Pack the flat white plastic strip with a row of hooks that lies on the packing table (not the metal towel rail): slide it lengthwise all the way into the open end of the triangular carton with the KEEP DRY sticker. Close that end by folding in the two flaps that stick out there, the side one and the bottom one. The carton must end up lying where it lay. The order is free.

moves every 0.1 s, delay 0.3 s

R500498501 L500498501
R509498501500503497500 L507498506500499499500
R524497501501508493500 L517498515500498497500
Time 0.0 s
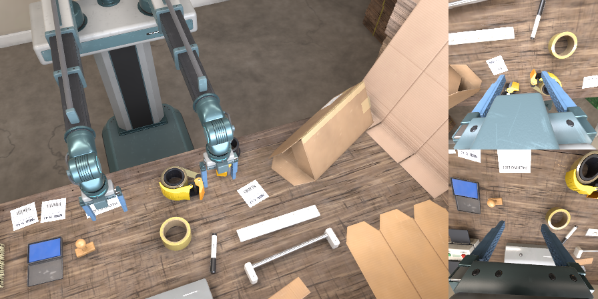C555 R412767376499600500595501532080e405703401 L495767405500600500406500467080e485703429

R536496501503513490500 L526498523500497495500
R542495501504515489500 L529497527501496495500
R546494501505516488500 L531497529501495495500
R550492502506517487500 L531497530501495494500
R553490503508519486500 L533496533501495494500
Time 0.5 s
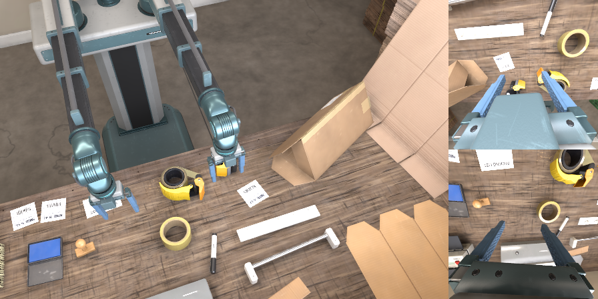C555 R426766376512599502598488516080e410703399 L505766413506600501407506463080e491703436

R554487504510519485500 L533496535501495493500
R556485505511520485500 L533496538502495493500
R557482506513520485500 L533495539502495493500
R556480507515520485500 L533495541502495493500
R556478507517519486500 L532494544502495492500
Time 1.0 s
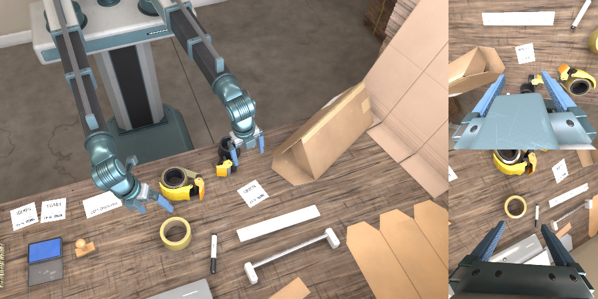C555 R454762377538592509591464479080e421703396 L522766430516599504412516455080e499703450

R554475508519518486500 L531494546503494492500
R553473508520518487500 L531493547503494492500
R550472508521517488500 L530493548503494492500
R548471508521516488500 L528492550503494492500
R544471508522514489500 L526491551503494492500
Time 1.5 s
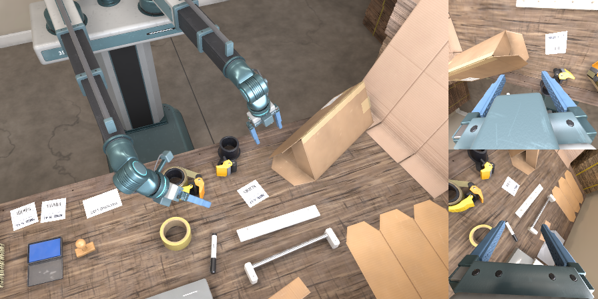C555 R484751381564575518567458438080e433704393 L539764453528595511420530447080e506704468

R542470508522512490500 L524490552504495493500
R538471507521511491500 L522490552504495493500
R534472506521510492500 L520490553504494492500
R530474506520508493500 L518489554504494492500
R526476505518507494500 L516489553505494493500
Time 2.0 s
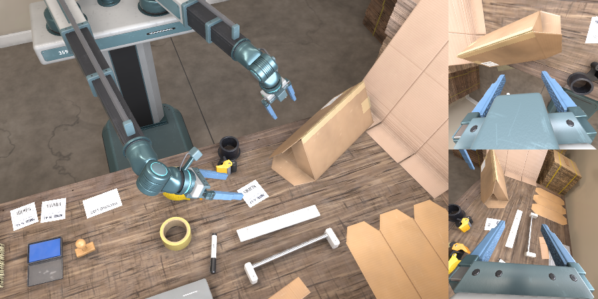C555 R507737384581554525541479411080e445703392 L553760480539590520430543442080e511703487

R517481504512505496500 L514488553505494493500
R507489503506502498500 L512487553505494493500
L510487552505495493500
L508488551505495493500
R499498500499500499500 L506488550505495494500
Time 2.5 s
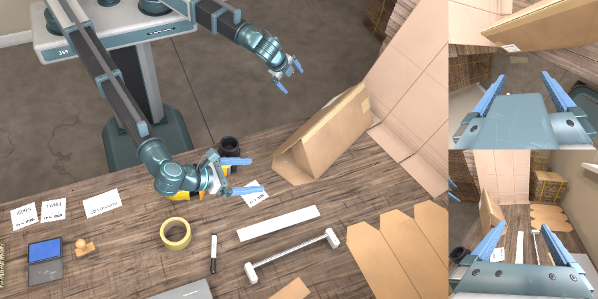C555 R519729386587539528530501405080e452703391 L561755508547582531443556439080e512703506

L504487549505495494500
L502487548506495494500
L500487546506495494500
L498487544505495494500
L497487542505496495500
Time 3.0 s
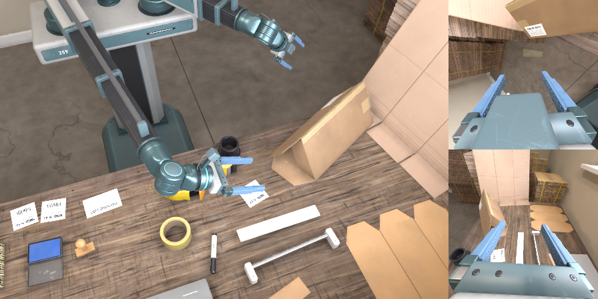C555 R519728386588539528531500405080e452703391 L565750534552574543455566440080e511703523

L496487540505496496500
L495487538505496496500
L494488536504496496500
L494488534504496496500
L493489531504496497500
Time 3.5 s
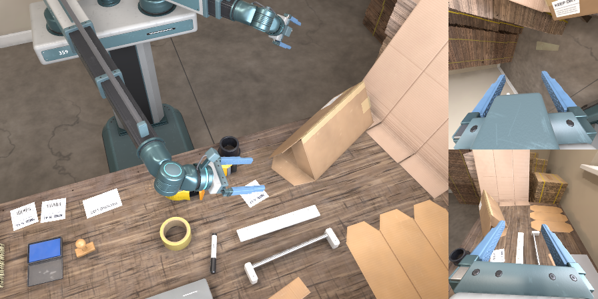C555 R519728386588539528531500405080e452704391 L563744556555565553466575444080e507704536

L493490528504497497500
L494492520503498498500
hold
L499497502
hold
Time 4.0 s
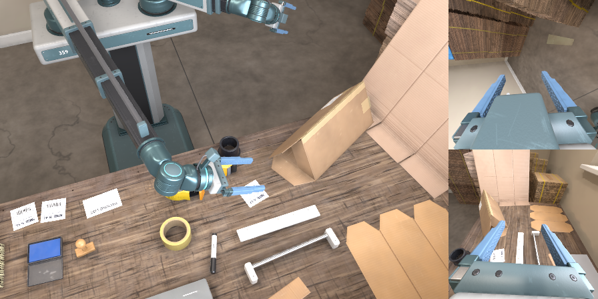C555 R519728386588539528531500405080e452704391 L560740571555558560473581447080e503704545

hold
hold
hold
L498498501
hold
L498498501
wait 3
R498500501 L499501500
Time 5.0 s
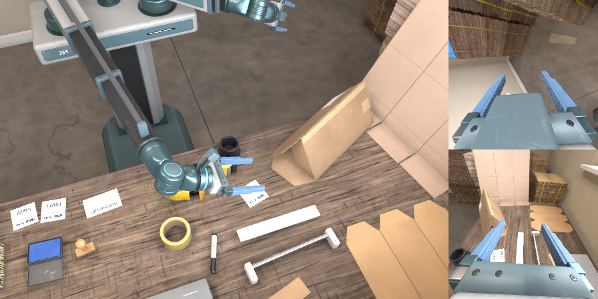C555 R519728386588539528531500405080e452704391 L560740572555557561473581448080e503704545

R498504501e500506500 L499504500e500506500
R499509501e500510500 L499509501e500510500
R499513501e501515500 L499513501e500515500
R499517501e500518500 L499517501e500518500
R499520501e500521500 L499520501e500521500
R499523500e501522500 L499524501e500522500
R499526501e502523500 L499527501e501523501
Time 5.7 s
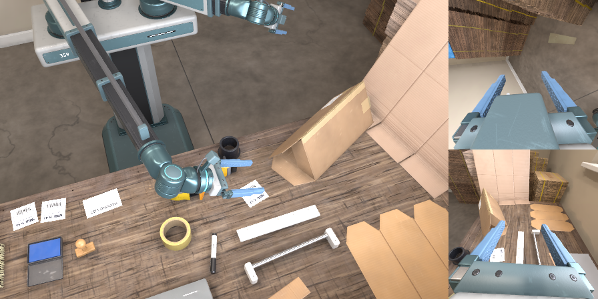C555 R519733387588539528531500405080e452710391 L560745572555557561473581448080e503710545

R499527501e502523500 L499527500e501523501
R499525501e501523500 L498525501e501523500
R499525500e501523500 L498525501e500523500
R499524500e500523500 L499524501e500523500
R499523501e500523500 L499523501e501523500
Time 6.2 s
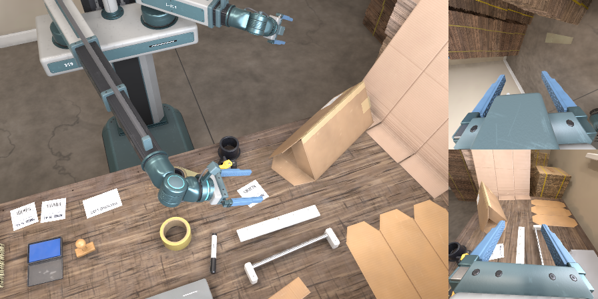C555 R519747387587540528531500405080e452722391 L560758571554559560472580447080e503722545

R499522501e500523500 L499523501e500523500
R498524501e500523500 L499525500e501523500
R498523500e500523500 L499524500e501523499
R499523501e500523500 L499523501e500523500
R499523501e501523500 L499523501e500523500
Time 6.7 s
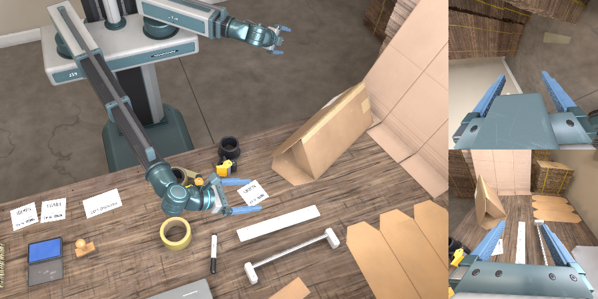C555 R519759387587540528531500405080e452735391 L560771572554559560472580447080e503735545

R499524501e501523500 L499524501e501523500
R499524500e501523500 L499524500e501523500
R499524500e501523500 L499524500e501523500
R499523501e500523500 L499524500e501523500
R499523501e500523500 L499524501e500523500
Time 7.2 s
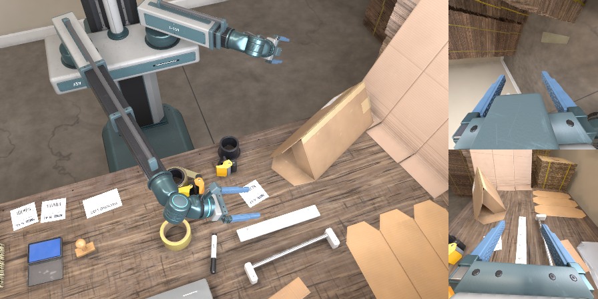C555 R519772387587540528531500405080e452747391 L560783572554559560472580447080e503747545

R499524501e501523500 L499525501e501523500
R499524500e501523500 L499524501e501523500
R499524501e501523500 L499524501e501523500
R499524501e500523500 L499524500e500523500
R499523501e500523500 L499524500e501523500
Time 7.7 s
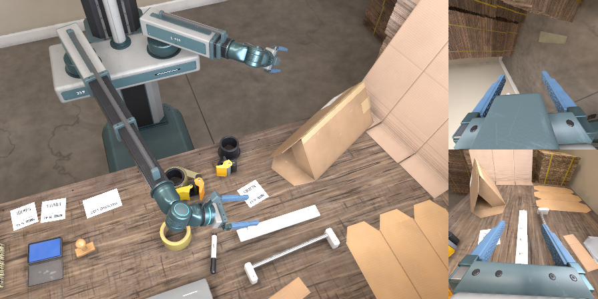C555 R519784387587541528531500405080e452760391 L560796572554559560472580446080e503760545

R499523500e500523499 L499524500e501523500
R499523500e500523499 L499523501e500523500
R499523500e500523500 L499524501e501523500
R499523501e500523500 L499523501e500523500
R499520501e500523500 L499521500e500523499
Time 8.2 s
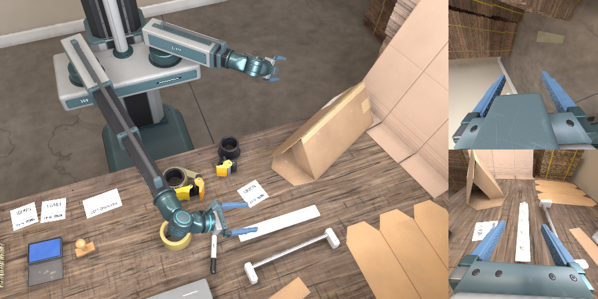C555 R519797387587540528531500405080e452772391 L560808572554559560472580447080e503772545

R499516501e499522499 L499517500e499522498
R499512500e499516499 L499512500e500516499
R499507500e500509499 L499507501e500509500
L500502501
R499499501
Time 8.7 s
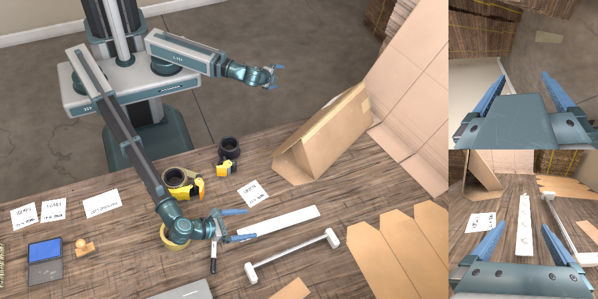C555 R519808387588539528531500405080e452783391 L560819572555557561473581448080e503783545

hold
hold
R501500501500500501500 L499499500
R507510502498501505500
R513519503497501510500
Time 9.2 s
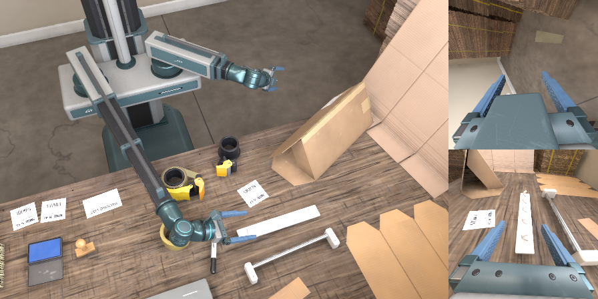C555 R519809387588539528531500405080e452784391 L560821572555558561473581448080e503784545

R511521503497500511500
R504518501497500510500
R500514501497500508500
R499510501498500506500
R499505500
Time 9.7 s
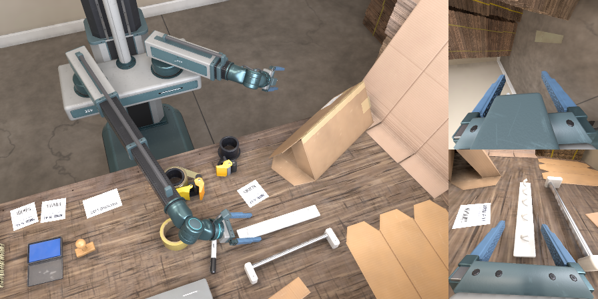C555 R523818387581553526530500405080e459784393 L560821571555558561473581447080e503784545

R499503500500500502460
R499503500500500501460
R499503500500500501460
hold
R499503500500500502460
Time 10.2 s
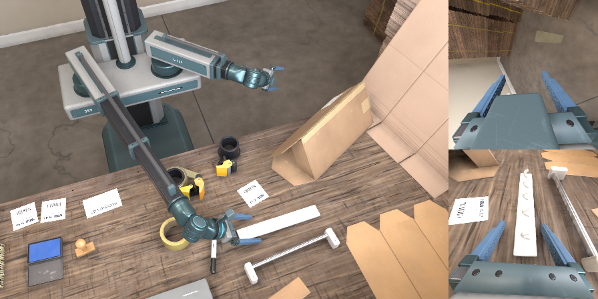C555 R523820387579557524530500405080e461784393 L560820572555558561473581447080e503784545

R500503500500500502460
R500503501500500502460
R500503501500500501490
R500503501500500502490
R500503501500500502490
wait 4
R498496504501499498500
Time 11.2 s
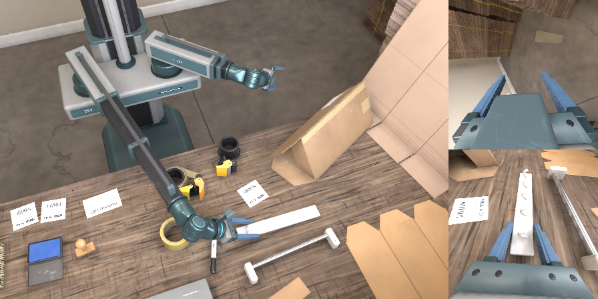C555 R523820387579557524529500404045e461784393 L560820572555558561473581447080e503784545

R496489509502498494500
R492484516503495493500
R488484522502493493500
R484487528502489495500
R481490534502485496500
R481495534501485498500
R481499534500486500500
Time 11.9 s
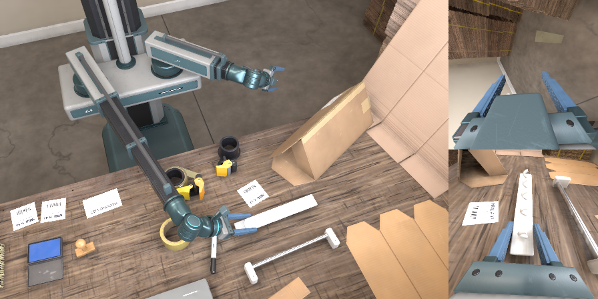C555 R520815395581549532537500407045e455784396 L560821571555558561473581448080e503784545

R482504533498487502500
R483506530497488503500
R489503520499493502500
hold
hold
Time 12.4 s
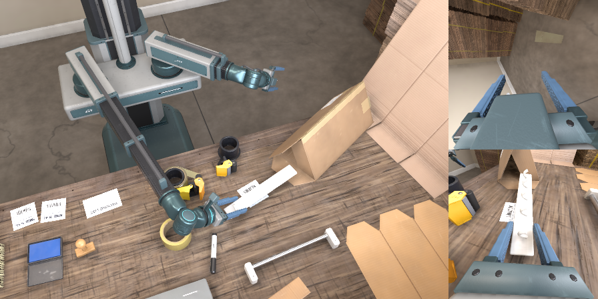C555 R510816412570550552560500420044e453784402 L560821572555558561473581447080e503784545

R499498500
R500498501
R507498508
R516497515500499499500
R522497520
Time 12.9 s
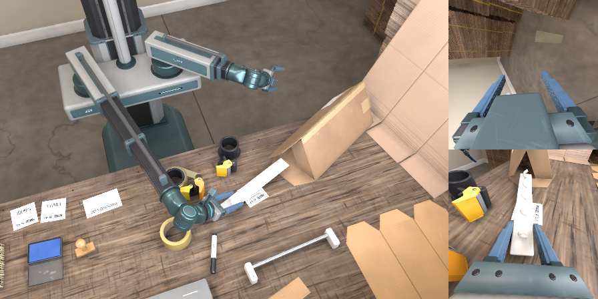C555 R508817415567551554563500422044e453784403 L560821571555558561473581447080e503784545

R524497521500499499500
R526497523
R530497525501498499500
R533498527501497499500
R535498528500497499500
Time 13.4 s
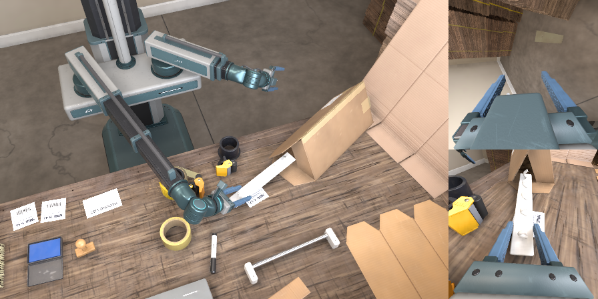C555 R518817424566551555564500423044e464784411 L560821572555558561473581447080e503784545

R535498528500498499500
R533498527500498500500
R530498525500498500500
R526498522500498499500
R520499519500498500500
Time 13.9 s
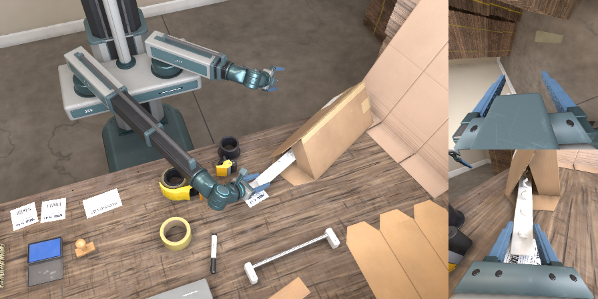C555 R537817438564552557567500426044e482784422 L560821572555558561473581447080e503784545

R516500516
R512502513499500501500
R509503510498500501500
R505501506
hold
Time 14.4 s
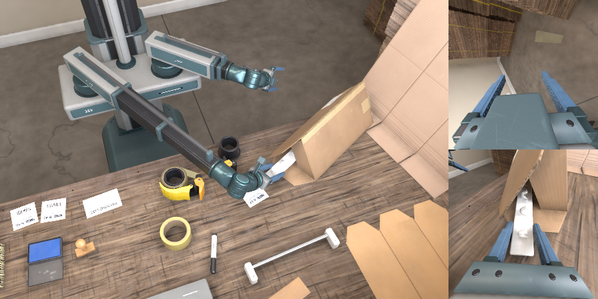C555 R549818448561553559569500428044e493784430 L560821571555558561473581447080e503784545

hold
hold
R499499501500500500514
R499499501500500500512
hold
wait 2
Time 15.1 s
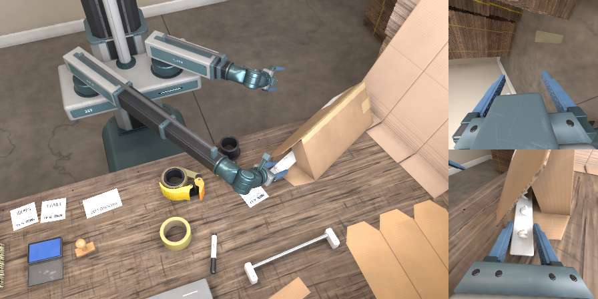C555 R551819450560555558569500428044e495784431 L560821572555558561473581447080e503784545

hold
R495498496
R488495490501500499500
R481495483501500498500
R477496479
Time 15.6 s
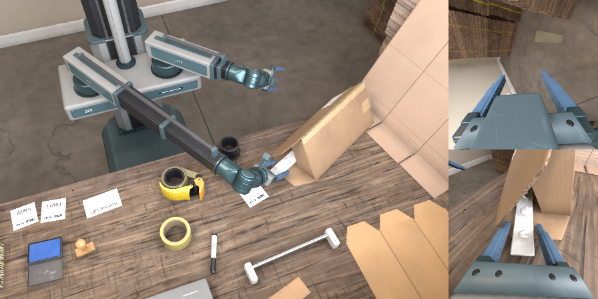C555 R551819450560555558569500428056e494784431 L560821572555558561473581447080e503784545

R475498476
R474499476
R479499481500499501500
R489499491
R497499498500500500500
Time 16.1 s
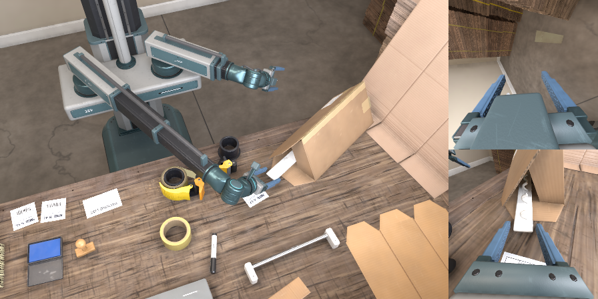C555 R539818438561553558569499428056e484784421 L560821572555558561473581447080e503784545

hold
R500498501500500500460
R500498501500500500460
R499498501500500500460
hold
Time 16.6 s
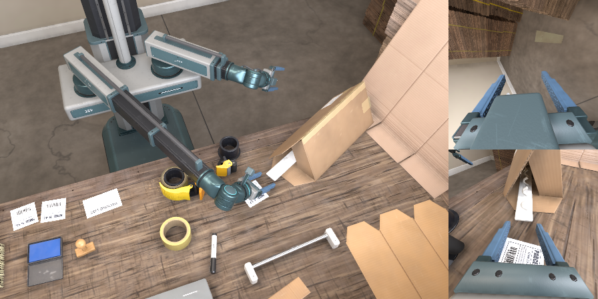C555 R537818436560554559570500428056e482784418 L560821572555558561473581447080e503784545

R499498500500500500468
hold
hold
R499498501
hold
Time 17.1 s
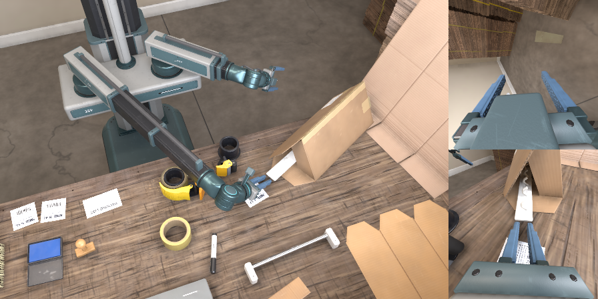C555 R537818436560554559570500428016e482784418 L560821571555558561473581447080e503784545

hold
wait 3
R503498505
R508498510
R513498515
R516498517
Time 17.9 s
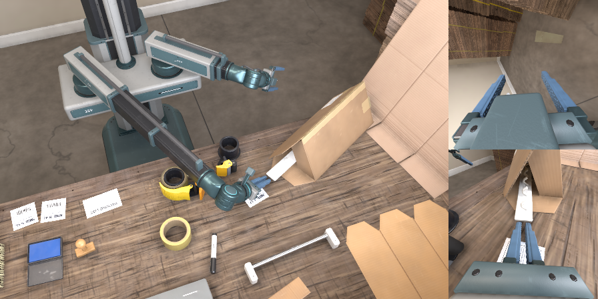C555 R537818436560554559570500428008e483784419 L560821572555558561473581447080e503784545

R521498520500499499500
R525498524
R525498525500499500500
R524498524500499500500
R522498521500499499500
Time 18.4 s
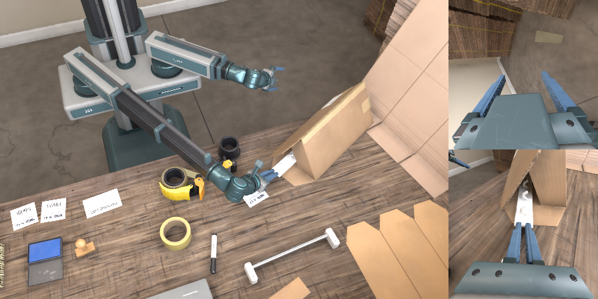C555 R548818446560554559570500429008e492784427 L560821572555558561473581447080e503784545

R520498520500499499500
R515498516500499500500
R513498514500499500500
R510498511500499500500
R507499509500499500500
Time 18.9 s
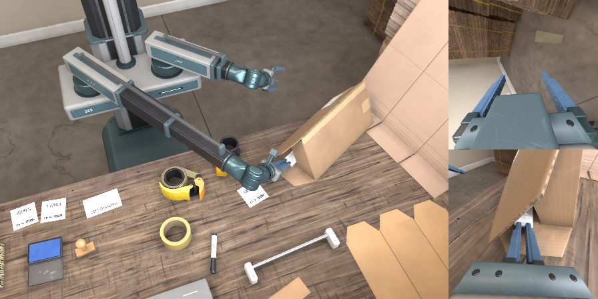C555 R559818457559554560572500430008e503784435 L560821572555558561473581447080e503784545

R503499505
hold
hold
R494498492500500499503
R487497482501501499503
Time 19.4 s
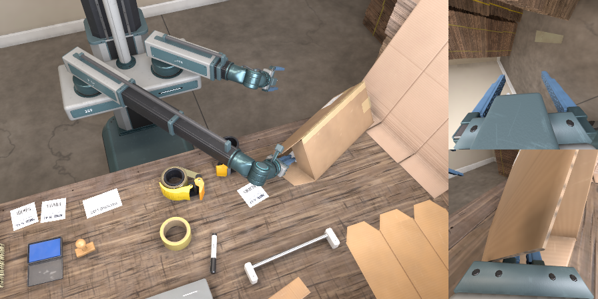C555 R562818460558554561573500431008e506784438 L560821572555558561473581447080e503784545

R482495476502503499503
R480493477502504498495
R478490479503504496500
R476485479505505495489
R474479479507507493500
R474476480507508491500
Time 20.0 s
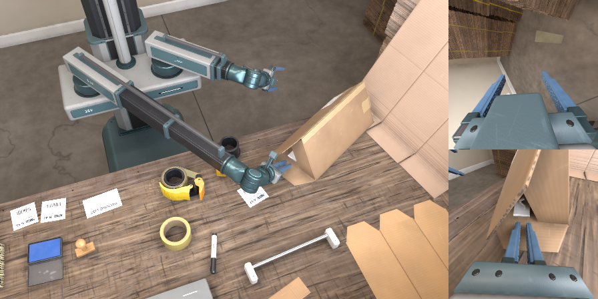C555 R555817450562551560570500428011e496784429 L560821572555558561473581447080e503784545

R483483488505505493500
R493492496
hold
R499498501500500500500
R498497501500501499500
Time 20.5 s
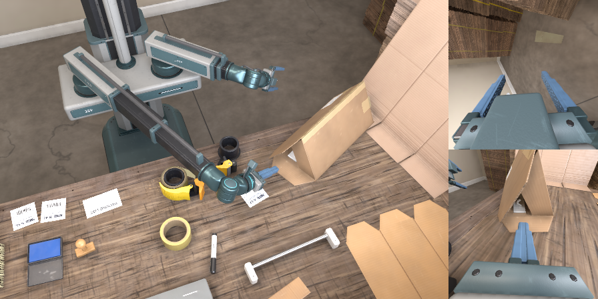C555 R545808441573538557562500422000e482784424 L560821572555558561473581447080e503784545

R492491503502507497500
R486483506504513494500
R485480509505516493500
R488481509504516493500
R491483510503515493500
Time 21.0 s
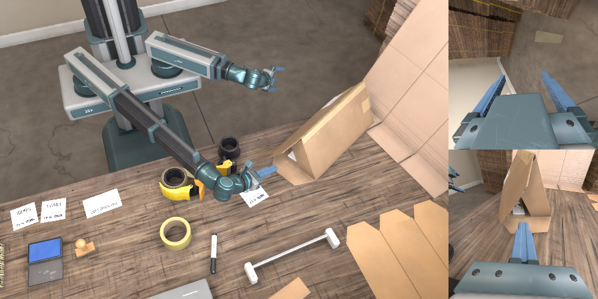C555 R542805442579533551554500416000e475784429 L560821571555558561473581448080e503784545

R494485512502514494500
R500487516502515495500
R507489519502515495500
R516490522501514496500
R522493521500512497500
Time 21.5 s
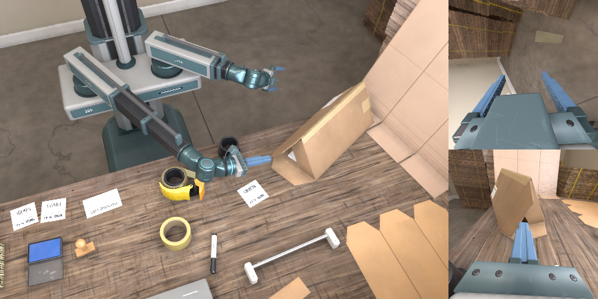C555 R539798448593521529529500404000e462784448 L560821572555558561473581447080e503784545

R520498511500507500500
R515504498500503502500
R515507491499502504500
R517509491499503505500
R517511489499504505500
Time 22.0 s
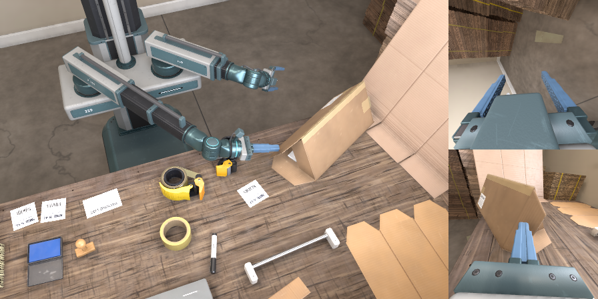C555 R548797455597519513513500401000e468784463 L560821572555558561473581447080e503784545

R516511487500504506500
R514512488500503506500
R512511492499503506500
R511509499499504505500
R511507506500504504500
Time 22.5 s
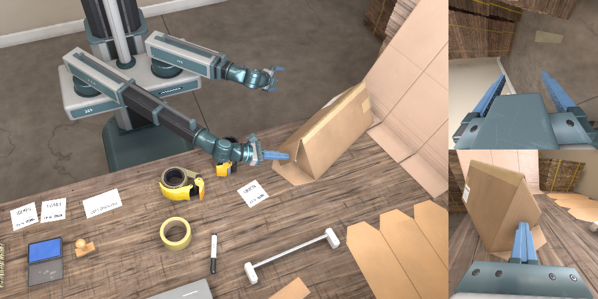C555 R557803449595529507507500400000e478784460 L560821572555558561473581447080e503784545

R509503508500503502500
R507500507500502501500
hold
R500498502500501500500
R499498501
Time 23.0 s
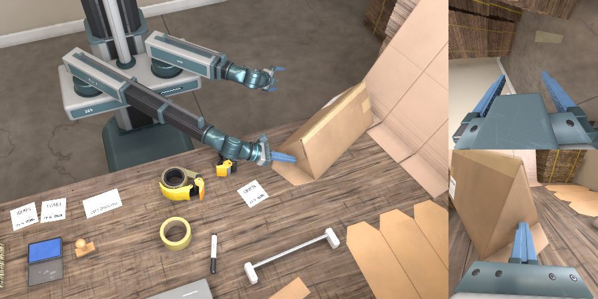C555 R563806450594535501501500400000e484784464 L560821572555558561473581447080e503784545

hold
hold
hold
R490500493500506500500
R482502486500512501500
R479503483500515502500
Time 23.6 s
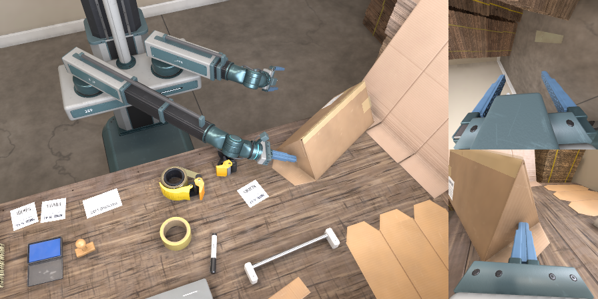C555 R563806450594535500500500400000e484784465 L560821572555558561473581447080e503784545

R482505483500516503500
R484508482501516505500
R486512482502516506500
R489515484503514507500
R492516487503512508500
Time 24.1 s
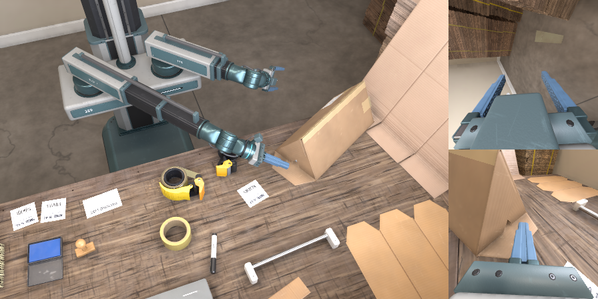C555 R554809442589540477475500403000e478784471 L560821572555558561473581447080e503784545

R495515491503508508500
R497513496502504507500
R499511500502501506500
R500510502503500505500
R500506501502500503500
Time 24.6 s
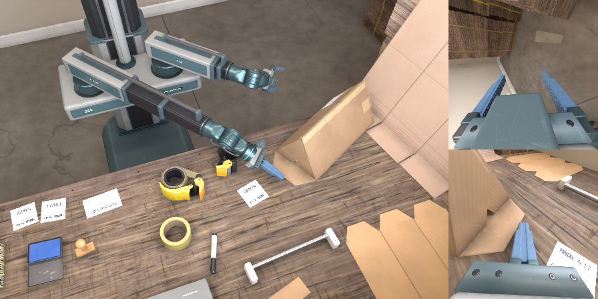C555 R551817436577553465459500409000e481784472 L560821572555558561473581447080e503784545

R500503501
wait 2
R502501503
R504500504500499500500
R505499505
R505498506500499499500
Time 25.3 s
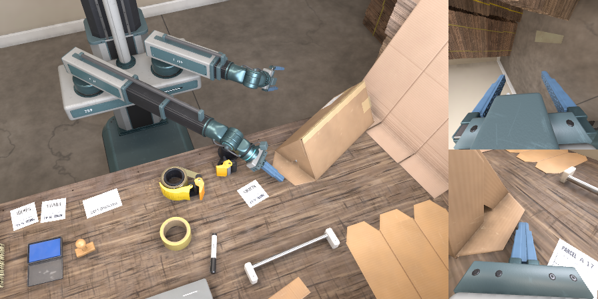C555 R551819436575556465458500409000e483784472 L560820572555558561473581447080e503784545

R504496505500500498500
R503493502499500497500
R501490502498500496500
R500488503498499495500
R501487504498499494500
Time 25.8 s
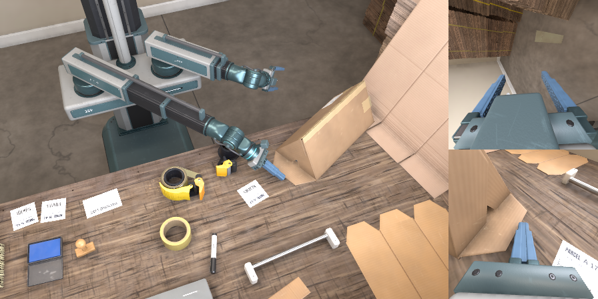C555 R553819438576555465458500409000e484784474 L560821572554558561473581447080e503784545

R501487503498500494500
R501491503
hold
hold
R499498500
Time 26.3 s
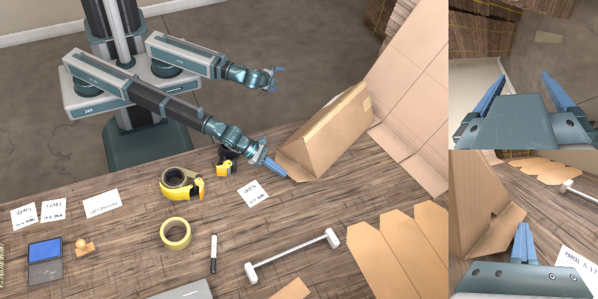C555 R554814439581547464459500409000e482784476 L560821572555558561473581447080e503784545

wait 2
R495503500500495502500
R492507499501490504500
R493510499502487505500
R498511501502486506500
R503507503501485504500
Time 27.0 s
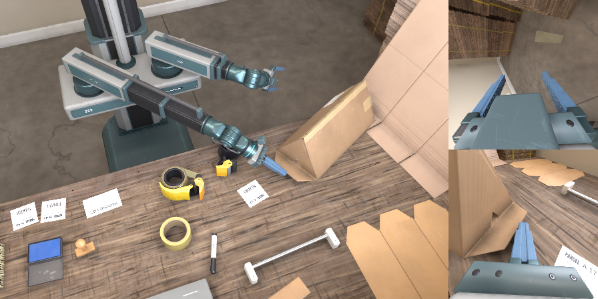C555 R552815439582549469465500406000e480784472 L560821572555558561473581447080e503784545

R506501505500484501500
R506494505500485497500
R505488504500487494500
R505485505500489493500
R505484506500492492500
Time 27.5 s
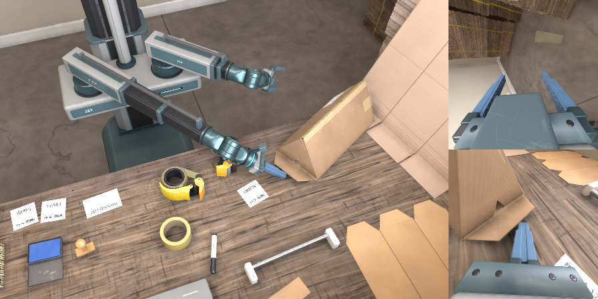C555 R554818440584553492491500400000e481784461 L560821572555558561473581447080e503784545

R507485508500496493500
R508486510500498493500
R510487511500499494500
R510489511500500495500
R510491511500500496500
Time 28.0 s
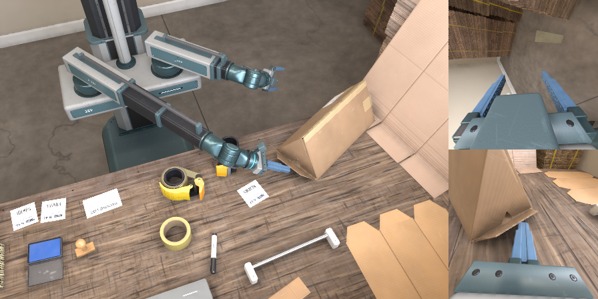C555 R558811444590543503504500400000e482784458 L560821572555558561473581447080e503784545

R509493511500500497500
R508495510
R505497508
R502498504
hold
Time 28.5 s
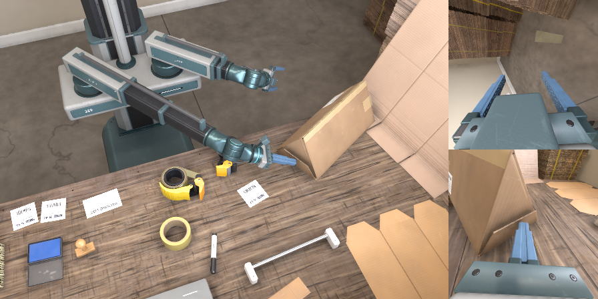C555 R564808449593538503504500400000e485784462 L560821572555558561473581447080e503784545

hold
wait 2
R490496493500496499514
R481495486500492498519
R476494480500489498500
R477494479501488498540
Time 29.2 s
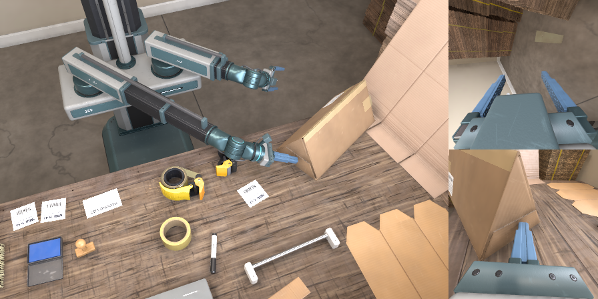C555 R563808449593537505506500400000e485784461 L560821572555558561473581447080e503784545

R476493475501486497540
R476491472501484496540
R475490468501483496540
R477490468501483496540
R485492479501489497529
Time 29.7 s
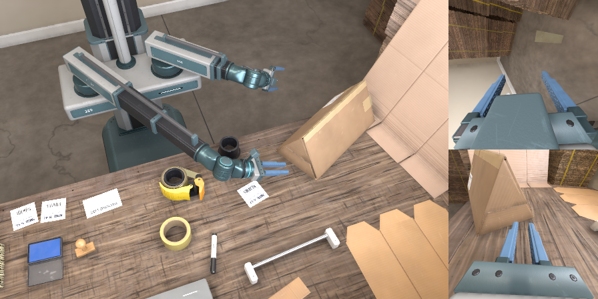C555 R551805437590533527529500404036e476784438 L560821572555558561473581447080e503784545

R494495493
hold
R499498501500500500500
hold
hold
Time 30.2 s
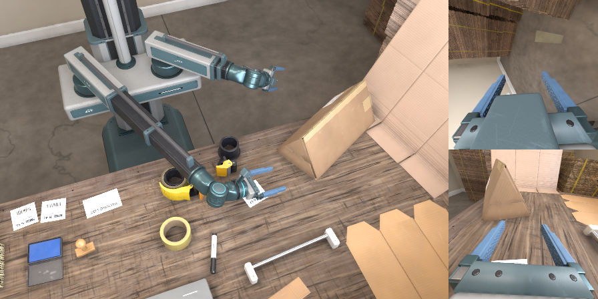C555 R545803428586529542544500410080e474784421 L560821572555558561473581447080e503784545

hold
hold
hold
hold
hold
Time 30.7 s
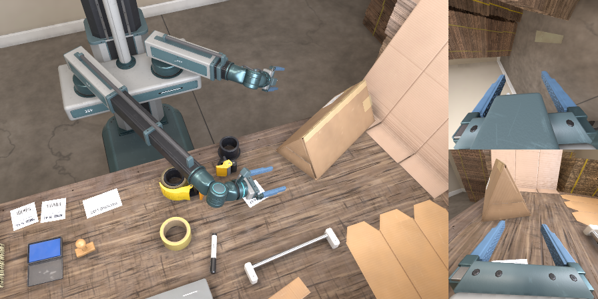C555 R545803428586529542544500410080e474784421 L560821571555558561473581447080e503784545

hold
hold
hold
hold
hold
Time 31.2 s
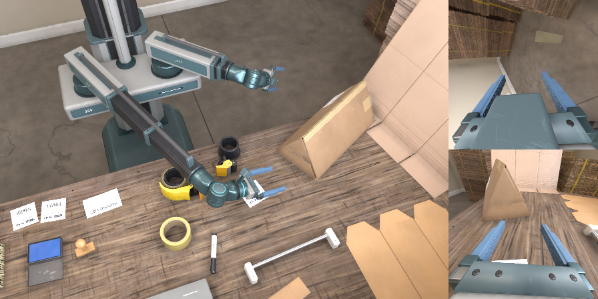C555 R545803428586529542544500410080e474784421 L560821571555558561473581447080e503784545

done
